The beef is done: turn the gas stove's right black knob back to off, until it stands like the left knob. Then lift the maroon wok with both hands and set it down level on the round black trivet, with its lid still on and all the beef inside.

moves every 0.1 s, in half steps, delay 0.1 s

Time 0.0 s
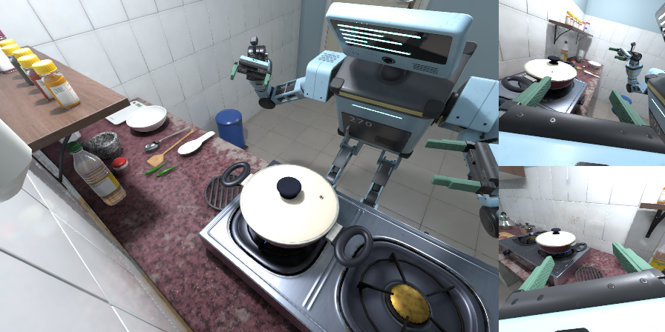C545 R491588441483506402405471514110e513652528 L595597342408507537537497593110e679660336

hold
Le520490497
Le548474492
Le565462489
Le569456490
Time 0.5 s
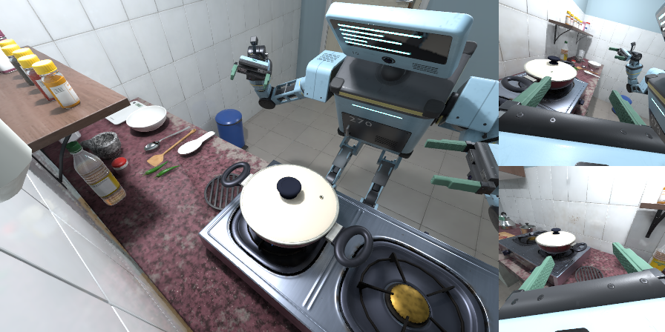C545 R491588440483506402405471514110e514652528 L595597342408507537537497593110e684658335

L500498500e564452493
Le561450496
Le557450497
Le551448497
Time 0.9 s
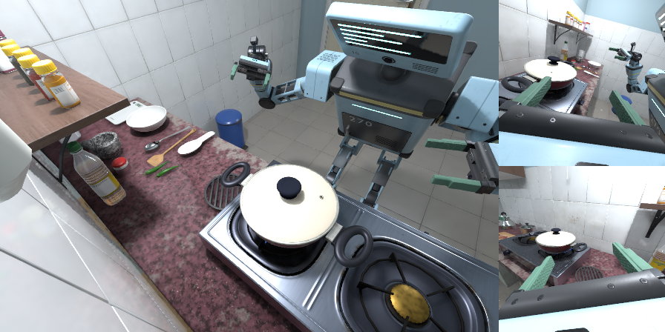C545 R491588441483506402405471514110e514652528 L595597342408507538537497593110e698648334

L500498500e544448499
Le540444500
L500498500499500501500e540448503
Le531452503
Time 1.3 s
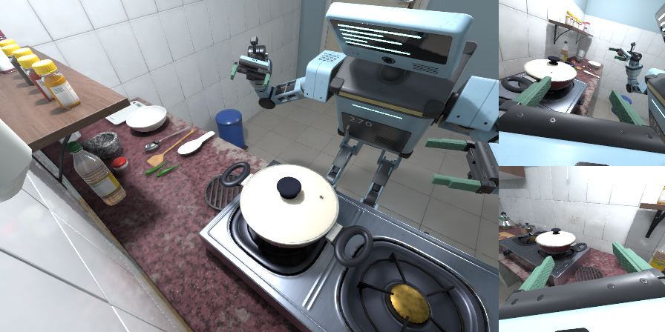C545 R491588441483506402405471514110e513652528 L595597342408507538537497593110e708636334

Le525456503
Le524458504
Le518462504
Le516464504
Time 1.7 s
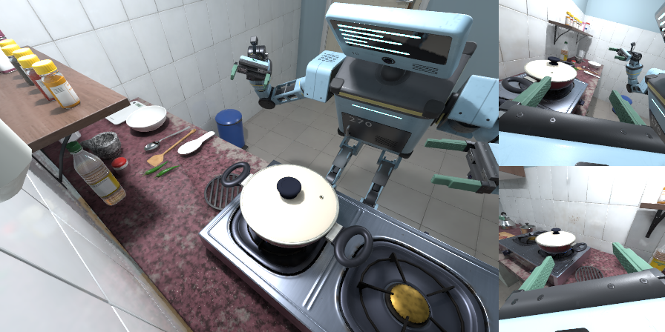C545 R491588441483506402405471514110e513652528 L595597342408507537537498593110e714626334

R500500500500500500460 L500500500500500500460e516468504
R499504496501500499460 L494502506503502500460e506482500
R494512489503502497460 L484508513507504501460
R487524476509506494460 L467516527513506504460
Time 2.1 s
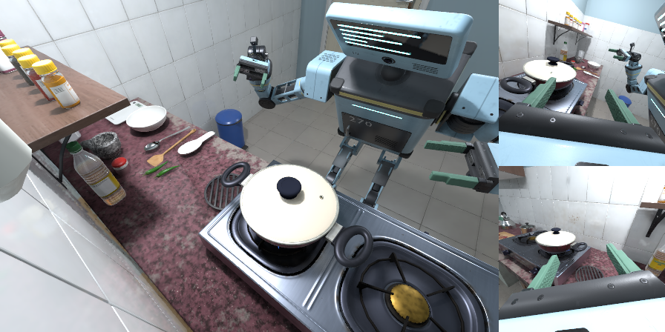C545 R491588440483507402405471514082e513652528 L594597342408506538538496592086e716620335

R480538463513508490460 L447524544520510506463
R475550452518510487460 L432532559527512507500
R471560445521512485460 L421538570534512509500
R471566442523514483469 L418538576538508507500
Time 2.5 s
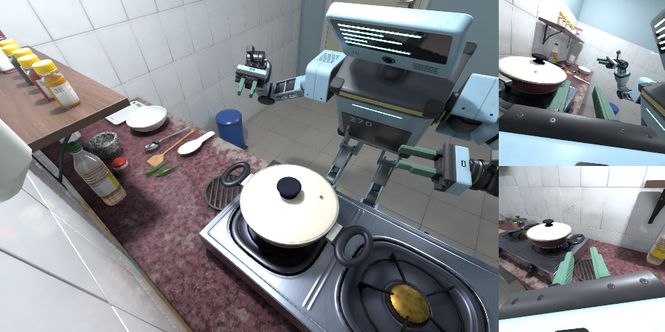C545 R486597431478519404404477517024e512648530 L582602353411495545545484588042e706628330

R471566442523514483500 L418538576541504507500
R471566442521514485500 L419540577544500507500
R469566443521514485500 L420542576547496504500
R471568445523514483500 L425542572549490502500
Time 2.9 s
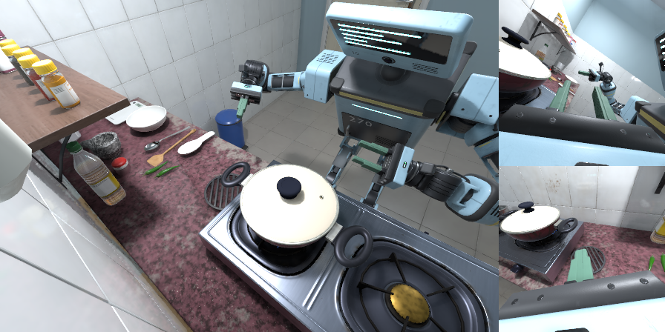C545 R480611418472538412404485524000e507633532 L564611369413476543549460577042e687643328

R471566450523514483500 L429544568552486499500e408566526
R472568452521514485500e480328460 L435548562554482497500e408584549
R473570450521514485500e482348431 L442552552555476496500e413598572
R475574446523514483500e479376405 L450556544557472495500
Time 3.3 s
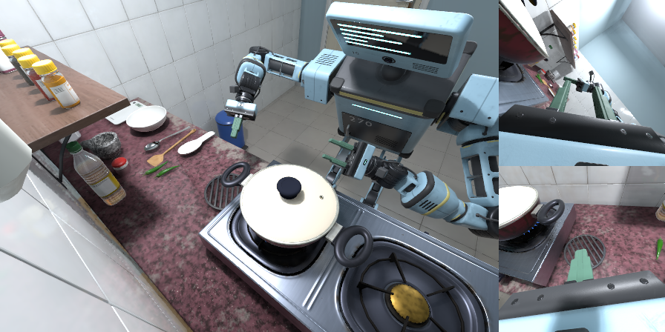C545 R474626407470555422405492531000e501601528 L550620383410463521542433561042e667658334

R475570449523514483500e481406392 L462560538555470493500
R478572452523514483500e481438392 L476562532554468492500
R478576455521514485500e482462391 L489564528551464492500
R480578457518512485500 L501570524548460492500
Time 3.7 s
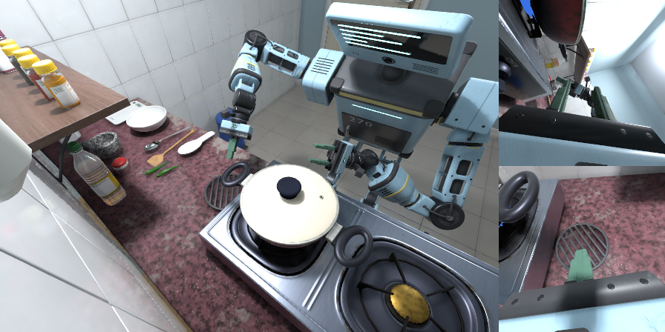C545 R470639397470569434408497539000e497580507 L543630390407465490529413540042e653679356

R483576463516510487500 L514572520547456490500
R487570473511508492500 L528572511541454487500
R492558480507504496500 L540568497534452486500
R496542487 L547562487526452486500
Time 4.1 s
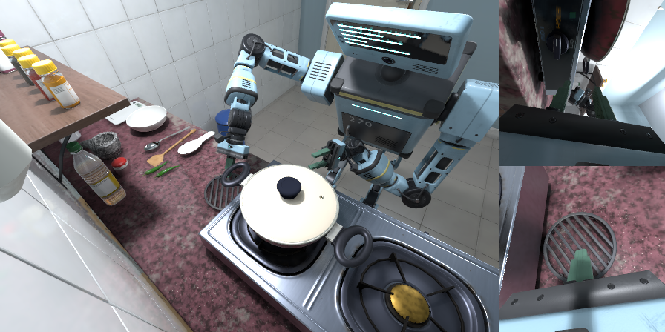C545 R466657389472579446411500546000e495578487 L546647394416483448512401512042e652692388

R497524494 L545552480520458486500
R499512499 L537536480513468490500
L526522483507478493500
L514510489503486494500
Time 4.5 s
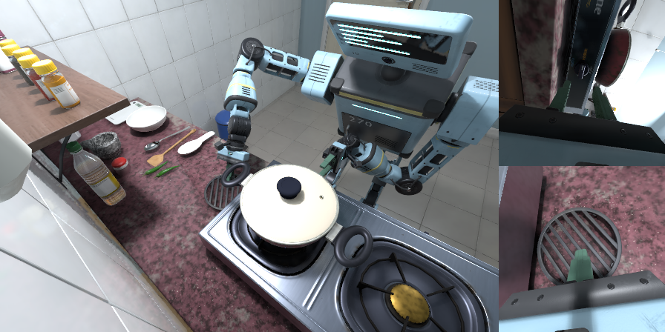C545 R465662387472580446411500546000e494580483 L555656390433498425502400501042e655694405

L506504494
hold
hold
L496500493500500500494
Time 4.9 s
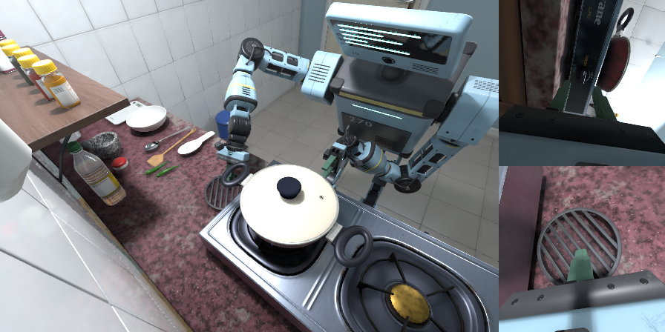C545 R465662387472580446411500546000e494580483 L556657389437500423500400500042e655694408

L490502484
L483502472e489498477
L479502462
L478502460
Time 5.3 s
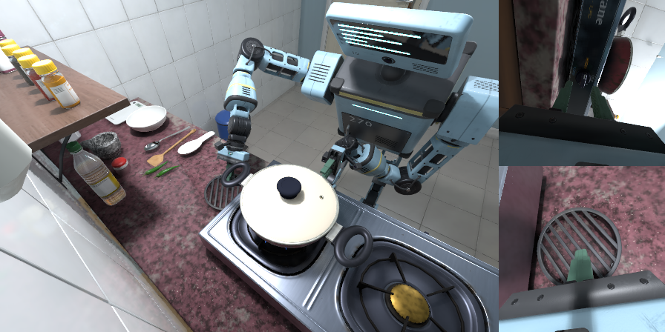C545 R465662387472580446411500546000e494580483 L554657385437500423500400500036e653694405

L479502465
L480500472
L483500477
L489500486
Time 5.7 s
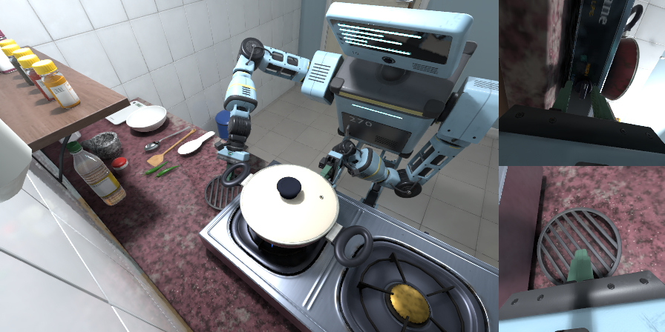C545 R465662387472580446411500546000e494580483 L549658378437500423500400500036e650693401

L493500490
hold
hold
L500500500500500500464
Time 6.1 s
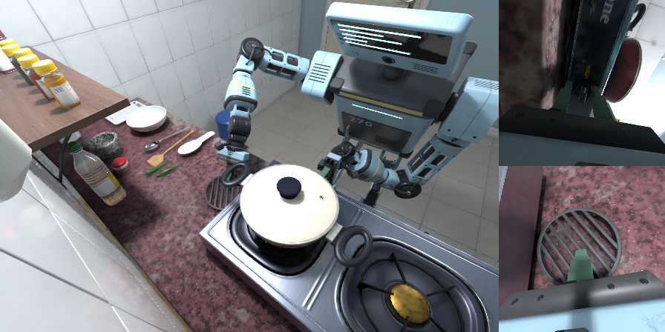C545 R465662387472580446411500546000e494580483 L548658376437500423500400500036e649693400

hold
hold
hold
hold
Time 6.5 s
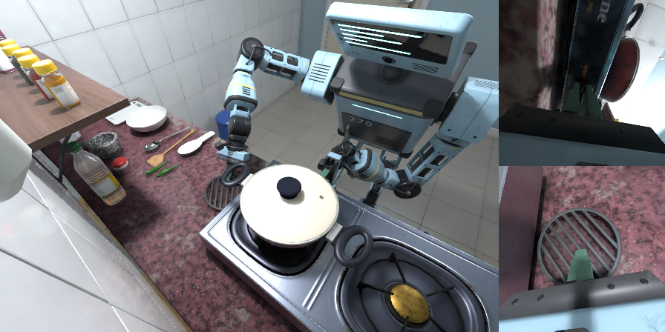C545 R465662387472580446411500546000e494580483 L548657376437499423501400501011e649693400

hold
L500510500499500496500
L500510500489500483500
L500510500475500466500
L500510500463500452500e496498473
L500510500454500442500
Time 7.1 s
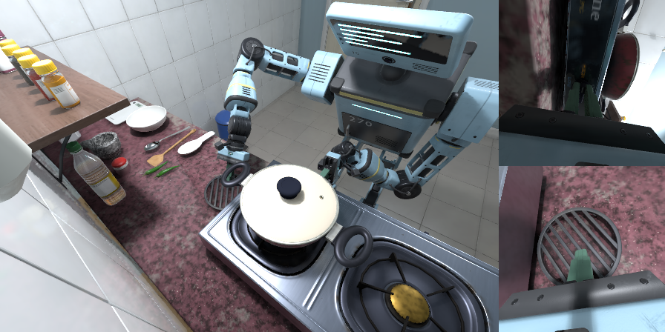C545 R465662387472580446411500546000e494580483 L548656376437499423490401509011e648693399

L500512500448500436500
L500514500445500430500
L501516499442498428500
L503518497442498428500e494494463
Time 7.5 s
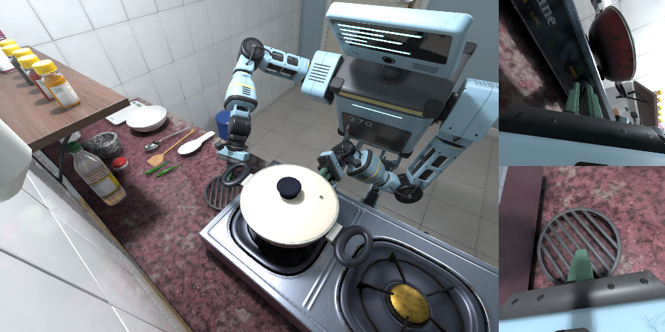C545 R465662387472580446411500546000e494580483 L548656376436499423455419538011e646691393

L504520496448498430500e496492462
L506522494452498435500
L507522493458498443500
L509524492468496453500
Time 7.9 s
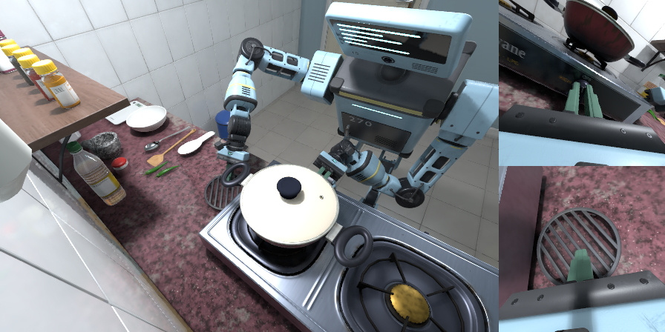C545 R465662388472580446411500546000e494580483 L547655377436498423428469561011e644689386

L510524490482496470500
R500500497
hold
hold
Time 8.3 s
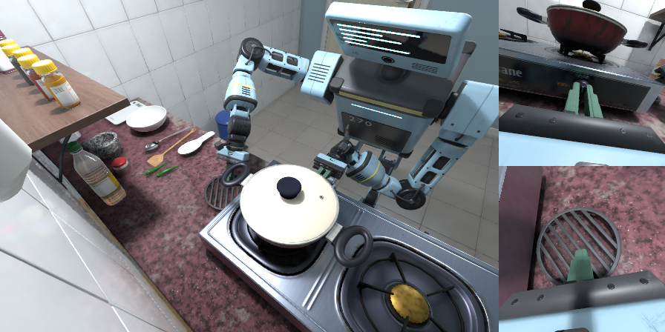C545 R465662388472580446411500546000e494580483 L546655377435497424424500565011e643689383

R500502497
R497510497
R494518497
R496520499
R500516497
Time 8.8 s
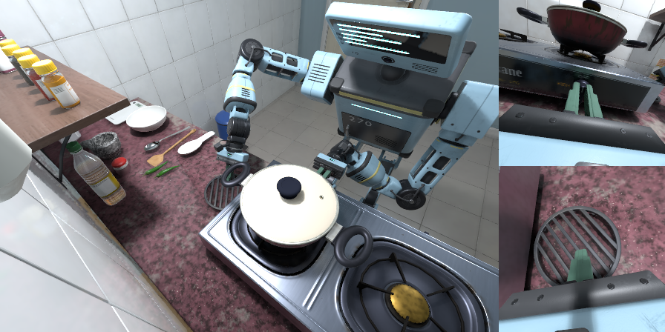C545 R464664388472580446411500546000e493581482 L546655377435497424424500565011e643689383

R501518499
hold
hold
R501516499
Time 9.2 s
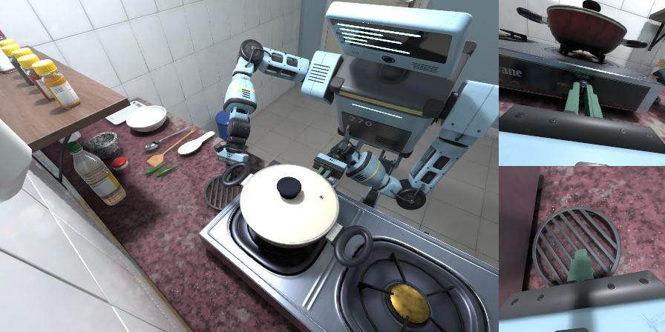C545 R464664387472579446411500546000e493582482 L546655377435497424424500565011e643688383

R501516501
R501516504
R501516513
R500516523
R500516534
R498516541
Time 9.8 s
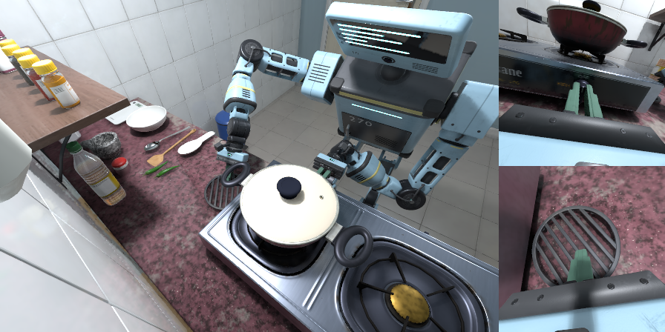C545 R464664389472578445411500545000e493582484 L546655377435497424424500565011e643689383

R498516541
R498516535506502497500
R500518528
R500518520
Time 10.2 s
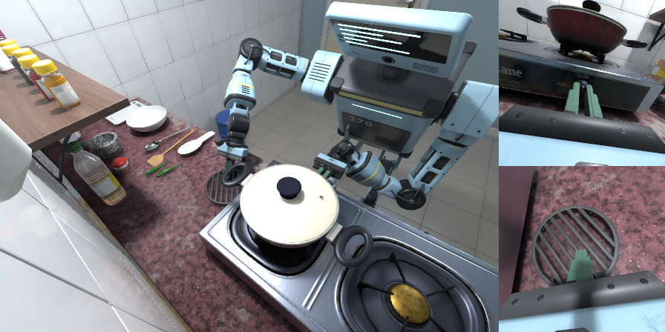C545 R464664396472579445411500546000e493583491 L546655377435497424424500565011e643689383

R501518513
hold
hold
R500518511 L509520492503496492535
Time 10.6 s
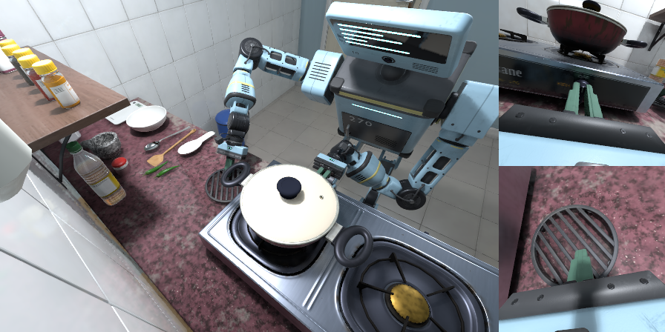C545 R463664398472579445411500546000e493583493 L546655377435497424424500565011e643689383

R500518514 L506514494
R500518517 L497498503
R500518520 L491492508
R499518518 L499494510
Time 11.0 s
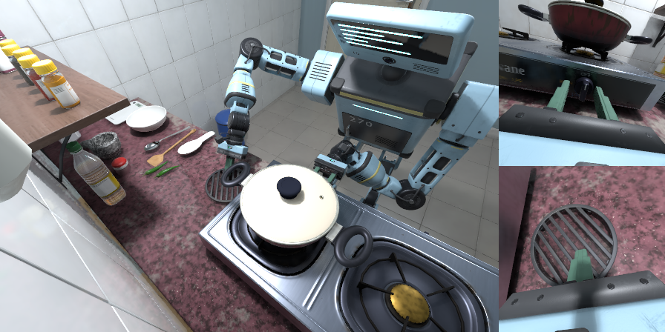C545 R463664399472578445411500546000e493584495 L547656377436500423423502564046e643689384

R499516516 L506496511
R499512513 L514490514
R499504510 L517476514
R500490506501502496500 L520454500
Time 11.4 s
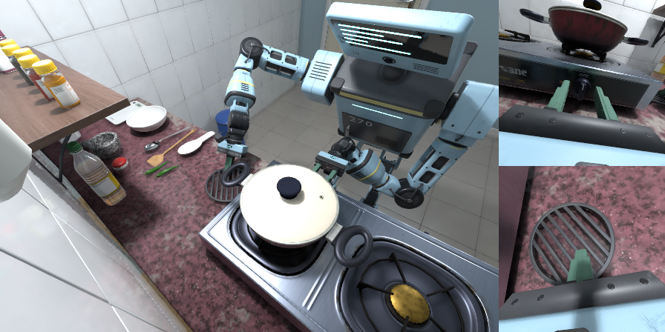C545 R463664400472579446411500546000e493584496 L549654379436500423423502564046e642689386

R501472501497506494540 L523438480e487492484
R506454497490510490540 L524428453503502500500e486488469
R510448496483516483540 L524426431508504500500e487484459
R514448494479522476500 L524434417517510497500
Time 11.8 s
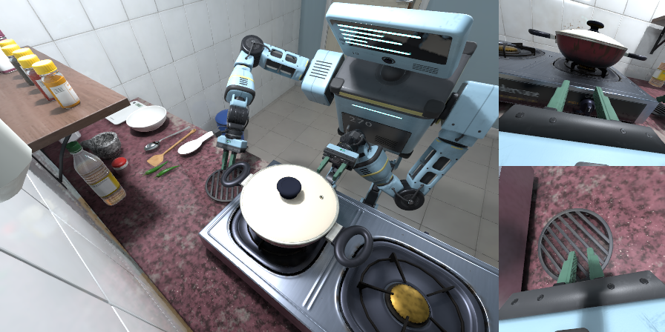C545 R464659401473579444413506549020e494583499 L553643375436501423423501564046e640688383

R517450492475526472500 L526444410527514496500
R521452490473526470500 L524456411535520493500
R524456490472524472500 L523464415541524493500
R526460489473524473500 L522470419544526493500
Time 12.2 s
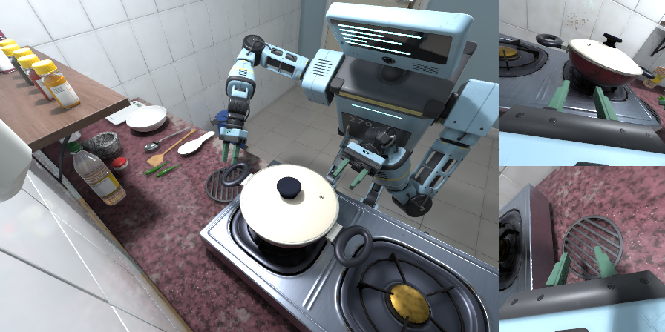C545 R468647399478572434429535561046e496584507 L559629354427520434432489572046e638683373

R527460487476524473500 L520472421545526495500
R528458486475526472500 L517474418547528493500
R533458487472528472500 L517476412550530493500
R534458486470528470500 L517476410551532492500e488434422
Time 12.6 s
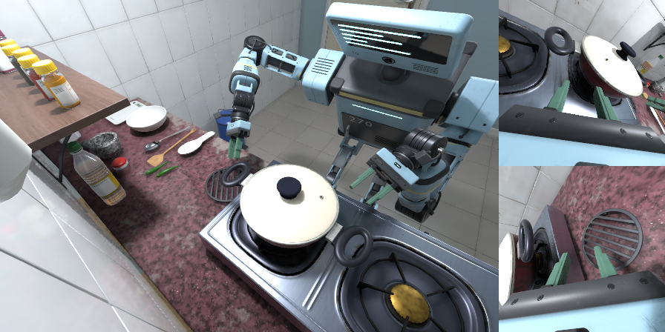C545 R474638397479562425451560563046e497586512 L563624337418541461446467577046e633675362

R534460483472528469500 L516476408551532492500e519426402
R534462480472526469500 L512478407551530492500e539422400
R533466482473524470500 L507482414548528495500e541424414
R528468483475524472500 L500486421545526495500e538424428
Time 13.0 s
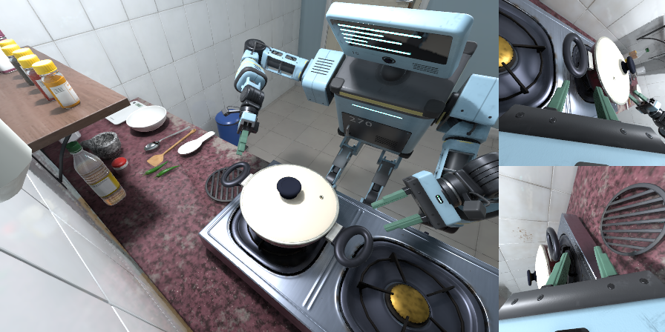C545 R481629393476551417479580556046e497590515 L566619317416555498460442571046e635660344

R526472480476524476500 L492492429540524495500e530424442
R523476477477522477500 L486498438534520494500e520426455
R520480477479520476500 L482502445531518494500e509426463
R517484477482518479500 L478506452528516497500e492428475
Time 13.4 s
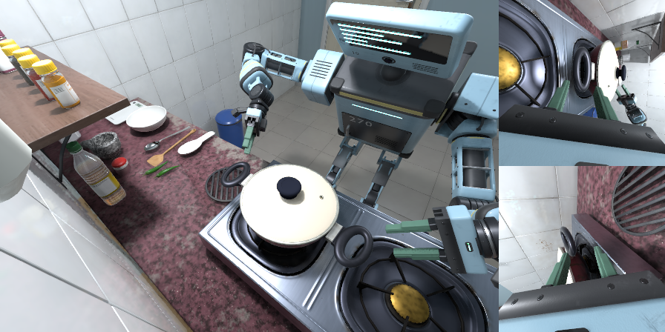C545 R487623389470541414503591542046e496592513 L564617302421554528468424557046e642643331

R514486477482518482500 L476508462524514496500
R510490479486514486500e489510477 L479508476517510497500
R506496486490508490500 L483508489508506497500
R503498494 L489508497
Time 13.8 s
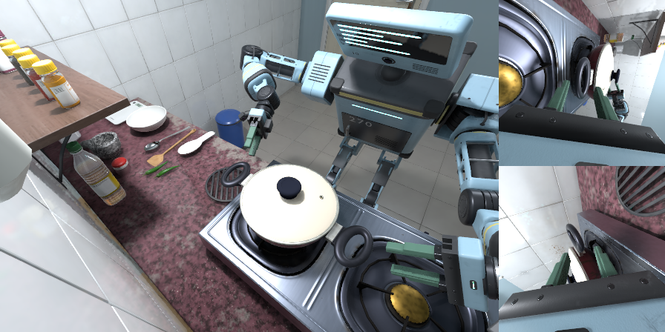C545 R489621385465536413519593531046e494593508 L561618294425550544472416547046e638629327

hold
hold
hold
hold
R499500499
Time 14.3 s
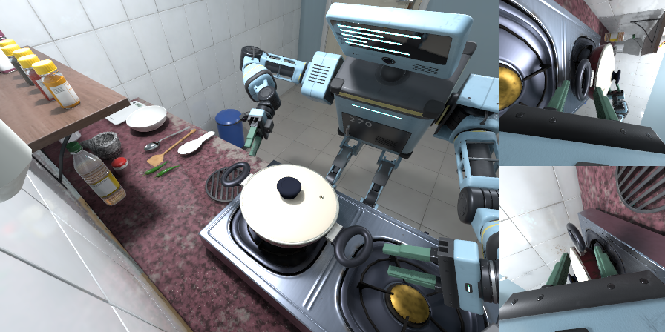C545 R490620384465535413520594529046e493594507 L560619294426550545471416547046e637627327

R496502493 L494504500
R494506486499500499500e493512487 L486510500
R489510477497500500500e490516482 L476520501
R483514472497500500500e490514473 L469526503
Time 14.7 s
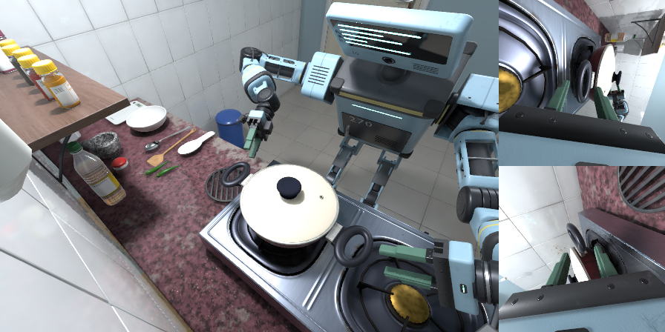C545 R489621382465534413521594529046e492595506 L558620294426550545471416547046e636627327

R485514467e489520469 L466528508
R486512466499500501500e489520469 L466522514
R489512472e492514472 L470520515
R492508477e494510477 L476516513
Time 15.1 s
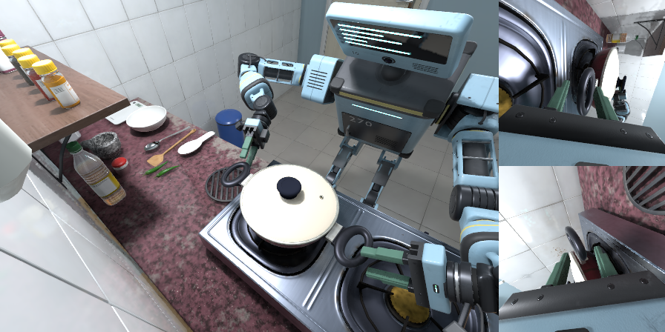C545 R485624375465533412520594527046e490598500 L550626296426550545471416547046e633628329

R493504484e496512484 L486512508
R496504490 L491506506
hold
hold
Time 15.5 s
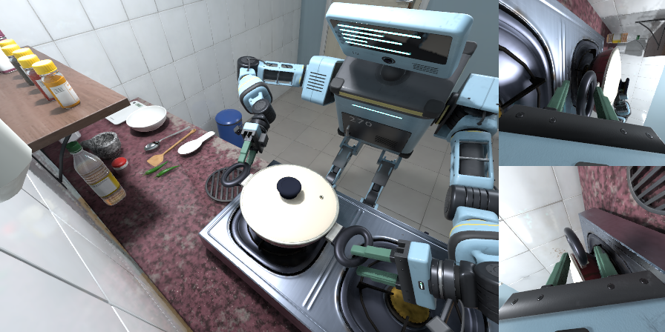C545 R484625372465533412520594527046e489601496 L547628298426550545472416547046e631629330

R500500500 L500500500
R500500500500500500460 L500500500500500500460
R500500500500500500460 L500500500500500500460
R500500500500500500464 L500500500500500500461
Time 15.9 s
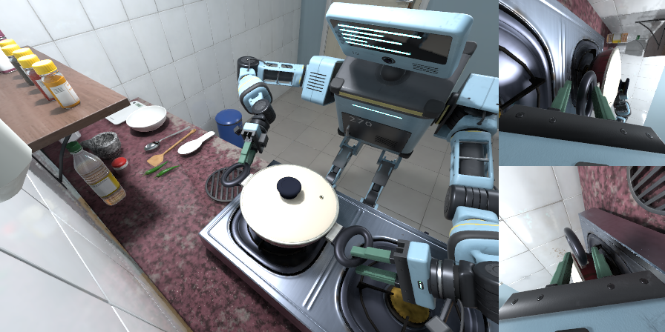C545 R484625372465533412520594527036e489601496 L547628298426550545471416547039e631629330

hold
hold
hold
R500500500 L501502499501498499500
R500496500 L501500499
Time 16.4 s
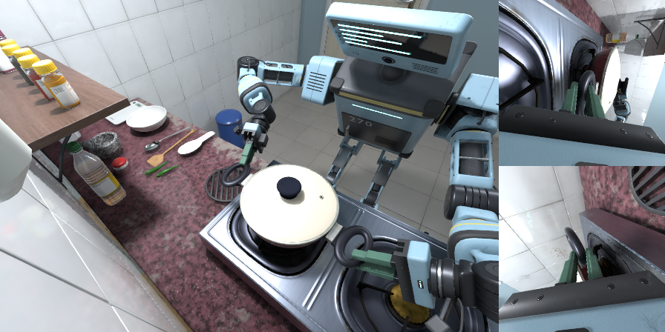C545 R484625372465532412519594527017e489601496 L547627298426550545472416547018e631629330

R500488500e499508504 L501492499
R500478503 L501480501
R500466508 L500468506
R500452514 L501456513
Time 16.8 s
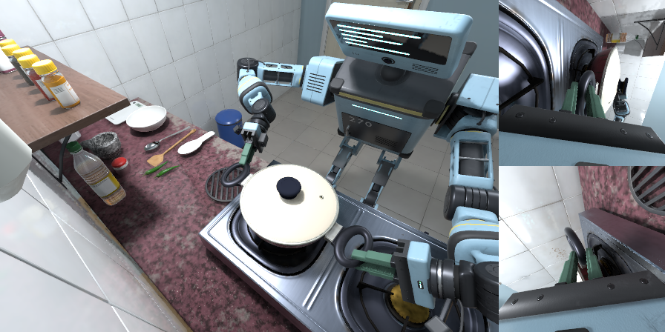C545 R484625372465534413519594528017e489602496 L547627298426550545472416546018e631629330

R501456516 L503456514
R501462513 L504464510
R501476507 L503478506
R501484504 L503486503
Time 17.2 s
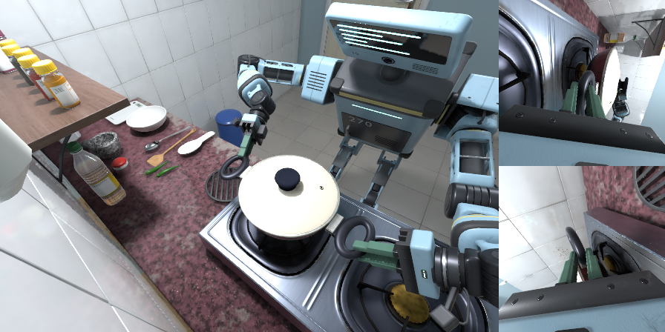C545 R484618374465534413520594528017e490599498 L547620301426550545471416546018e630627330

hold
hold
hold
R501492504497500500500
L504492501
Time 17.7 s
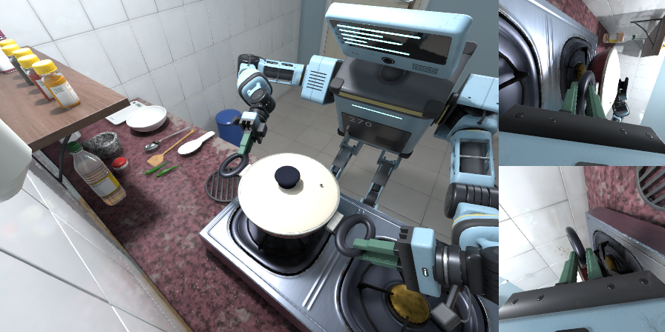C545 R484616374465534412520594528017e490599499 L547619301426550545471416546018e630627330

L506492503
R503494503 L507492501
hold
L504492501
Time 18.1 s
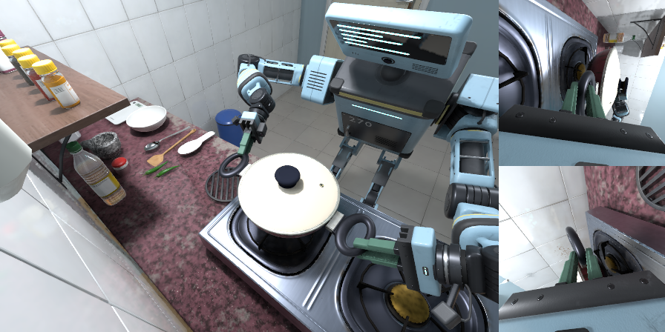C545 R484616375466533412520594528017e490599499 L547619301426550544471416546018e630627330

hold
hold
R496492507 L503492508
R487492510497500503500 L500492517499500501500
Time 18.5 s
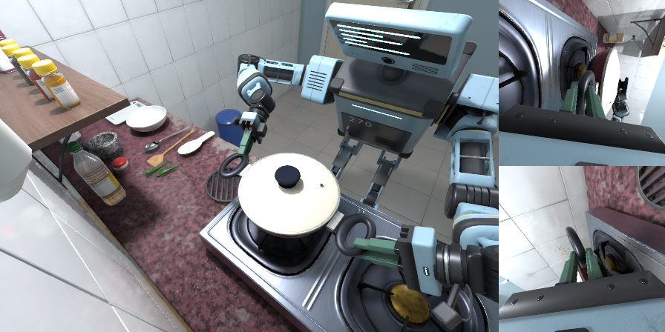C545 R484616375466533412520594528017e490599499 L547619301426550544471416546018e630627330

R473492515497498503500 L497492531499496501500
R462494518497498503500 L496492544501494501500
R450494521499496504500 L496492558503490500500
R441492522500494506500 L495492569503488500500
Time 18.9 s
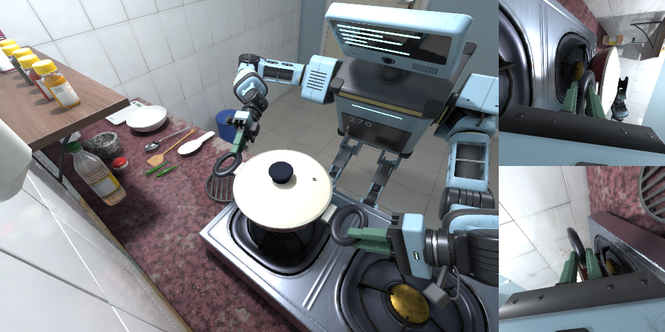C545 R477617377467532411518594528017e491600502 L545618308424551541468416544018e630633332

R435494520500492506500 L495492581503488500500
R432494517500492506500 L495490586503486500500
R435494514500492506500 L494490585503484500500
R438492511499492507500e499496493 L494492585503486500500
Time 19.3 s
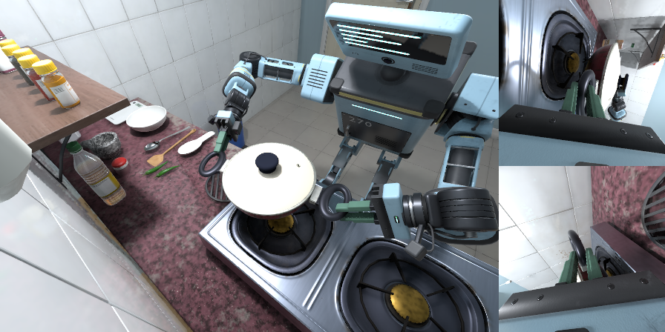C545 R463617380472532409512595529017e492599506 L543618325420551532461415537017e631645336

R441492508499494507500e496508490 L491492585503486500500
R442492507499494507500 L490494583503486500500
R443492505499492507500 L487494589503486500500
R445492504499492507500 L485494593503484500500
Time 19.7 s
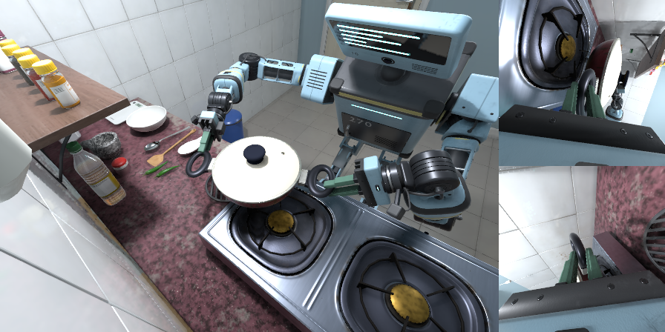C545 R452617381476531408507595530017e491599504 L541618341417551525456415530017e628653342

R445496504499492507500 L483496596503484500500e466516539
R446494503499490507500 L478498597501484499500
R449494500499490507500 L476498597501484499500
R452494500497492508500 L474500599503484500500
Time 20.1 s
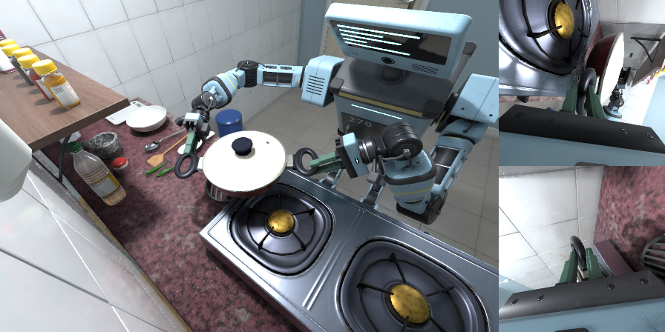C545 R438618381483531406500595531017e489605499 L535619363415551513451415519017e622657350

R458496500497492508500 L471502599503484500500e455502554
R459498501497492508500e495504458 L468502602503484500500e455496554
R462500498499492510500 L467502600503484500500e462478527
R466502497499492510500 L466506599503484500500e465462510
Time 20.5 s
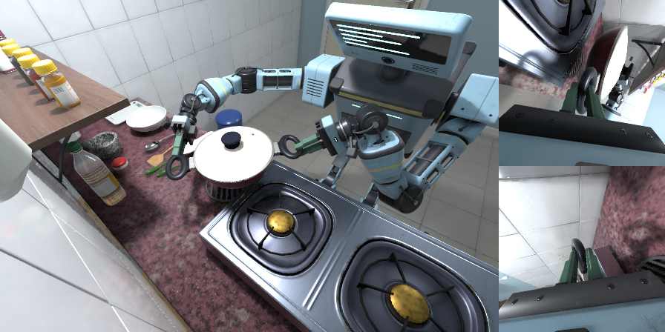C545 R428619381489529405494595530016e488608490 L527620384414551503449414509017e612657361

R469512497500490508500e499506448 L464514595501484499500e463456508
R470516498499492507500e500504443 L460518593501486499500e462450510
R475522500497494508500 L464528583500488500500e467460515
R480532503497494508500 L470536569500490500500e474468517
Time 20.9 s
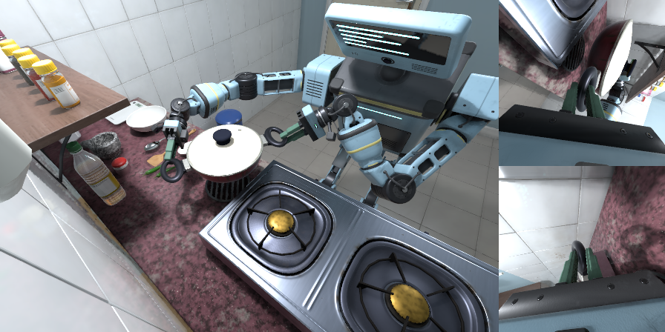C545 R421624380494529404487595529017e488610479 L518625404414551494449414499017e605649364

R483540506 L477542551500494500500e483484517
R487542507499498504500 L484544535499498499500e491500514
R491538506 L491542523499500499500e500512511
R496530504 L499532513e506514506
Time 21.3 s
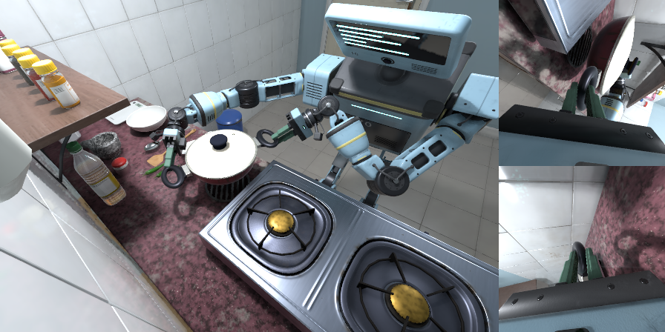C545 R418634382497528404483595528017e489615470 L512635414415551490449414495017e601646368

R499518501 L504520504e506510500
R501510501 L507512501e506506497
L506502500e501500499
R501494499 Le499498499
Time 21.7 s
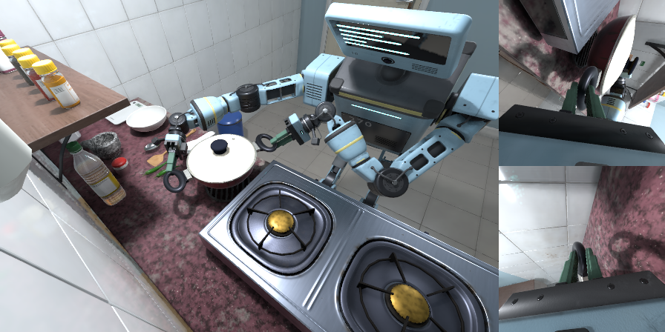C545 R417639382497528404483595528017e489618467 L511640414415551490449414495017e602649369

hold
hold
R501490501 L507494501
R501496501 L507498501
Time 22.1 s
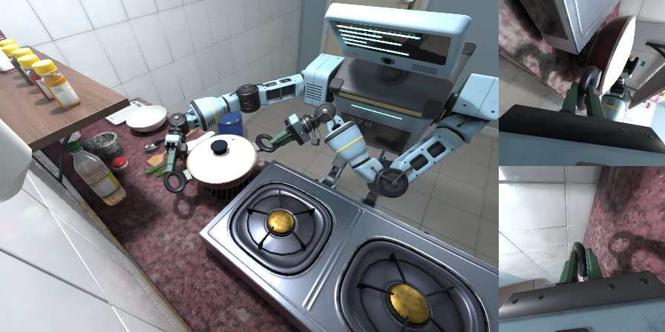C545 R417639382497528404483595528017e489618467 L511640414415551490449414495017e602649369

R501502501 L507504501
R503512500 L506516500
R503520500 L506524500
R503526500 L506528500
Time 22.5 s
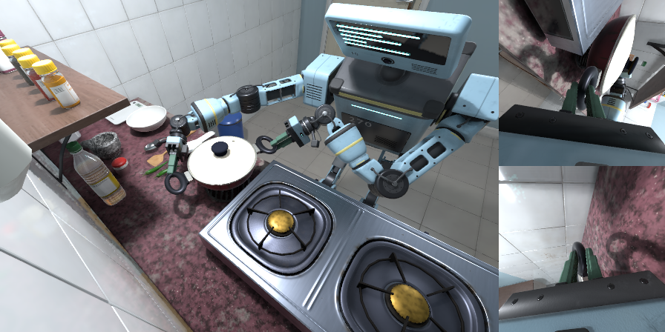C545 R417642382496528404483594528017e489619467 L512644415415551490449414495017e603651368

R503526500 L506528500
R503524500 L506526500
R503518500 L506520500
R503512500 L506514500
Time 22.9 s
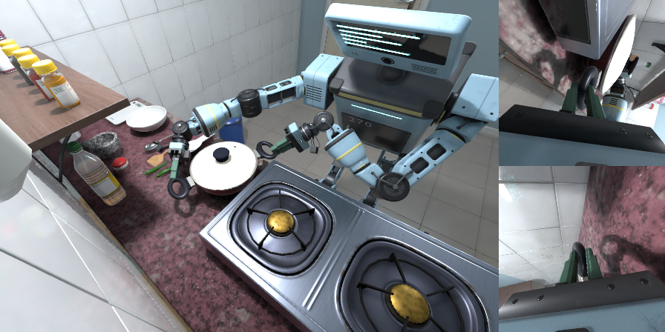C545 R418649382496528404483595528017e490623465 L512650415415551490449414495017e606654368

R501506499e509504463 L504510499
R501504499e511502460 L504506499
R501504499e507504473 L506506497
hold
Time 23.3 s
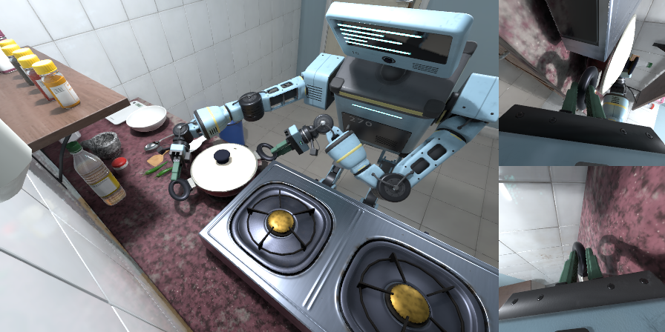C545 R418651382496527404483595527016e492624459 L512652415414551490450414495017e607656368

R500506500 L504504499
hold
hold
R501496501500500500500 L503496500499500501500
hold
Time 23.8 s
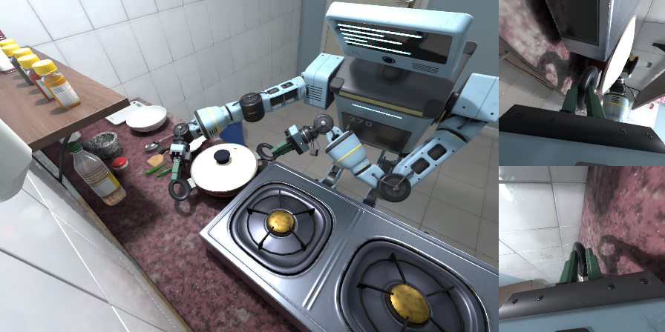C545 R418651382496527404483595527016e493624458 L512652415414550490450414495017e607656368

hold
R501496501499502501500
R501494501499500501500 L504494501499500501500
hold
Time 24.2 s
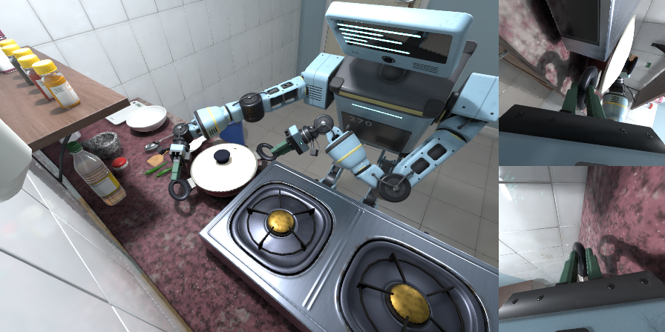C545 R418651382496526404484595527016e493624458 L512652415414550490451413495017e607656368

hold
hold
R503498500500500500526 L503498500500500500525
hold
hold
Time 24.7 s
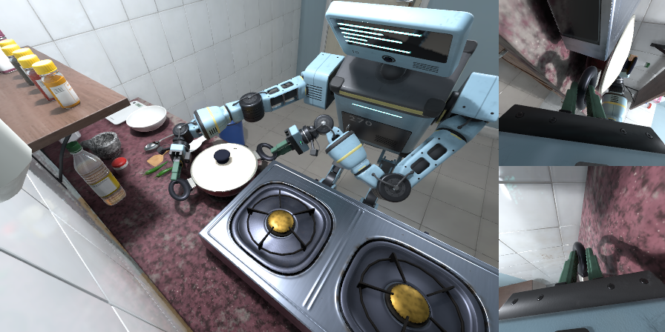C545 R418650382497526404484595526025e493624458 L512652415413549490452413494025e607656369

hold
R499508501 L499504496499500496500
R499510507503500500500e503508486 L506500497497502494500
R497504514504500501500e507512473 L514494500497502494500
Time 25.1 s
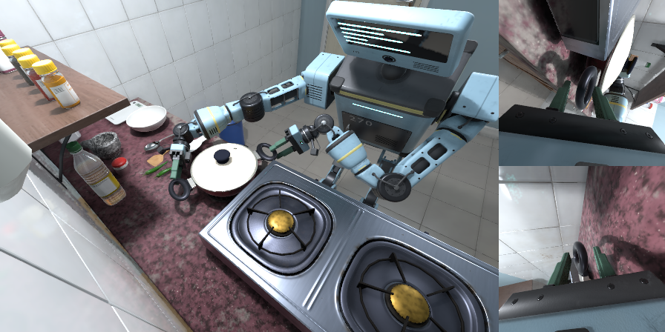C545 R418651383497527404484595527042e493624458 L512652415414550490450413495042e607656369

R497494514503500503500e506506477 L524486502
R496490510e501498490 L528482503
L520490503
hold
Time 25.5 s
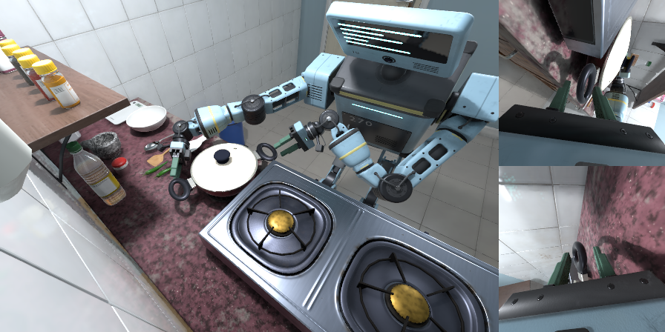C545 R417650385496528404482594528042e494625454 L517649416415552490449414496042e607655367

hold
L500500500
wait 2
L499500499
L497502500
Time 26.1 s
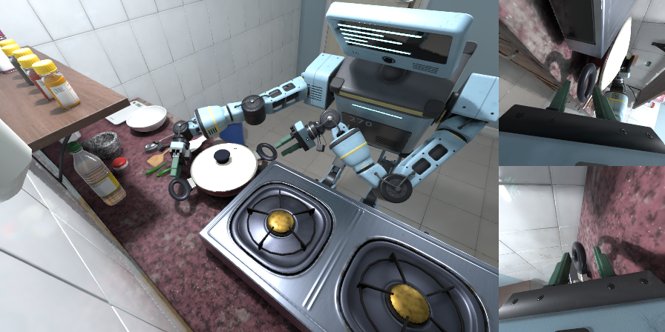C545 R417651385496528404483594528042e494625454 L518649416415552490448414496042e607656367

hold
L500500500
hold
hold
R499500504 L503498500
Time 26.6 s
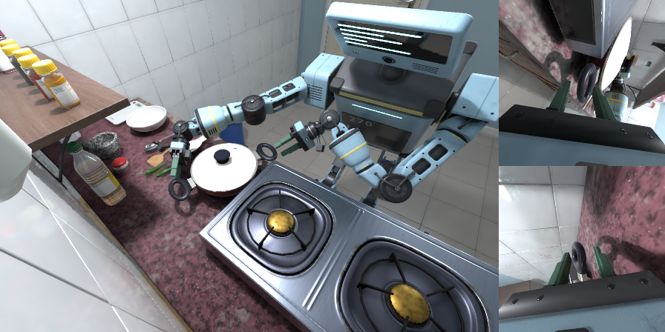C545 R417651385496528404483594528042e494625454 L517649416415552490448414496042e607656367

R499498510500498500500 L508494500
R497494523 L516486501500500497500
R493486535503498500500 L524478502501502493500
R491478545506496500500 L531470500501502490500
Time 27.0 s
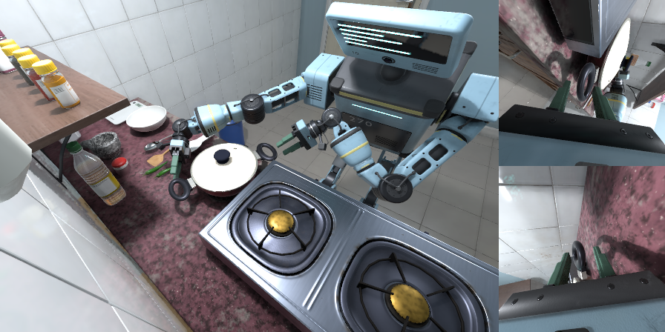C545 R416650389497528404482594529042e494625455 L520647416416553490447415496042e607655367

R490466555508496500500 L535464499503502489500
R490454558513496499500 L535460499504504484500e486468489
R491446554518496499500 L534458494506504483500e483452480
R491446548520498500500 L530456493504504484500e483444474
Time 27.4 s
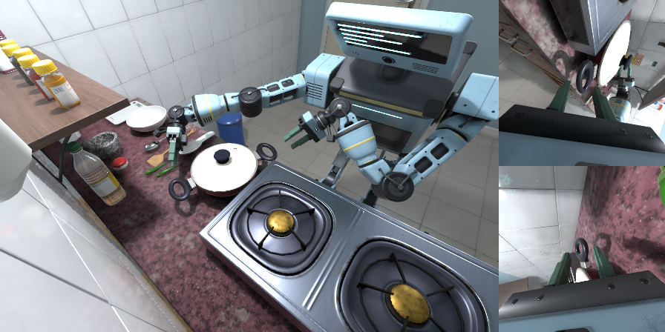C545 R414642400500536407482592535042e491620460 L527640415421561494439421495042e605651366

R494450540517500500500 L525462494503504486500e486444477
R496460530514502500500 L518470496503502489500e490452479
R496472518508502500500 L511480497501502493500e494464486
R499486507 L506490497e497480492
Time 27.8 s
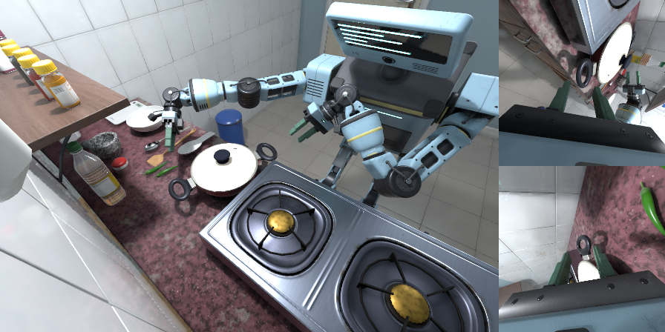C545 R413632408499547412482587546042e490611464 L532632414427568497432427495042e602640360

L501496499500500497500e499492496
R500500500 L500500500
hold
hold
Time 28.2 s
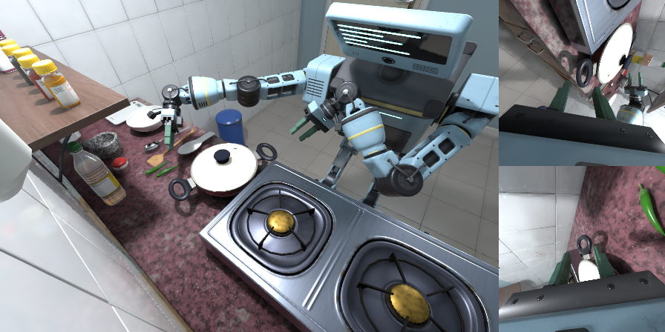C545 R413631409499547412482587546042e490610465 L533631414428569497431428495042e602637359

hold
hold
hold
hold
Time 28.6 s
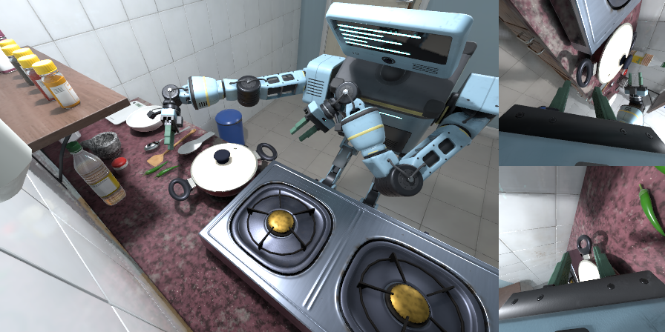C545 R413631409499547412482587546042e490609465 L533631414428569497431428495042e602637359

hold
hold
hold
hold
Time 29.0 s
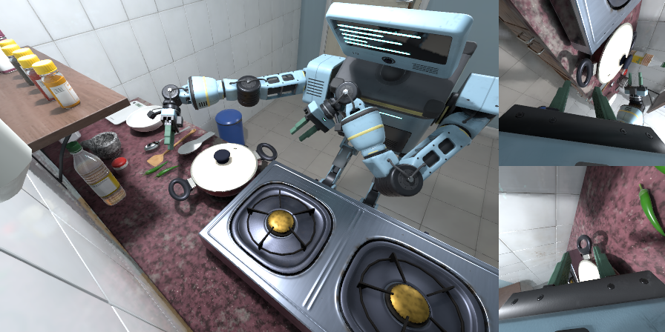C545 R413631409499547412482587546042e490609465 L533631414428569497431428495042e602637359

done
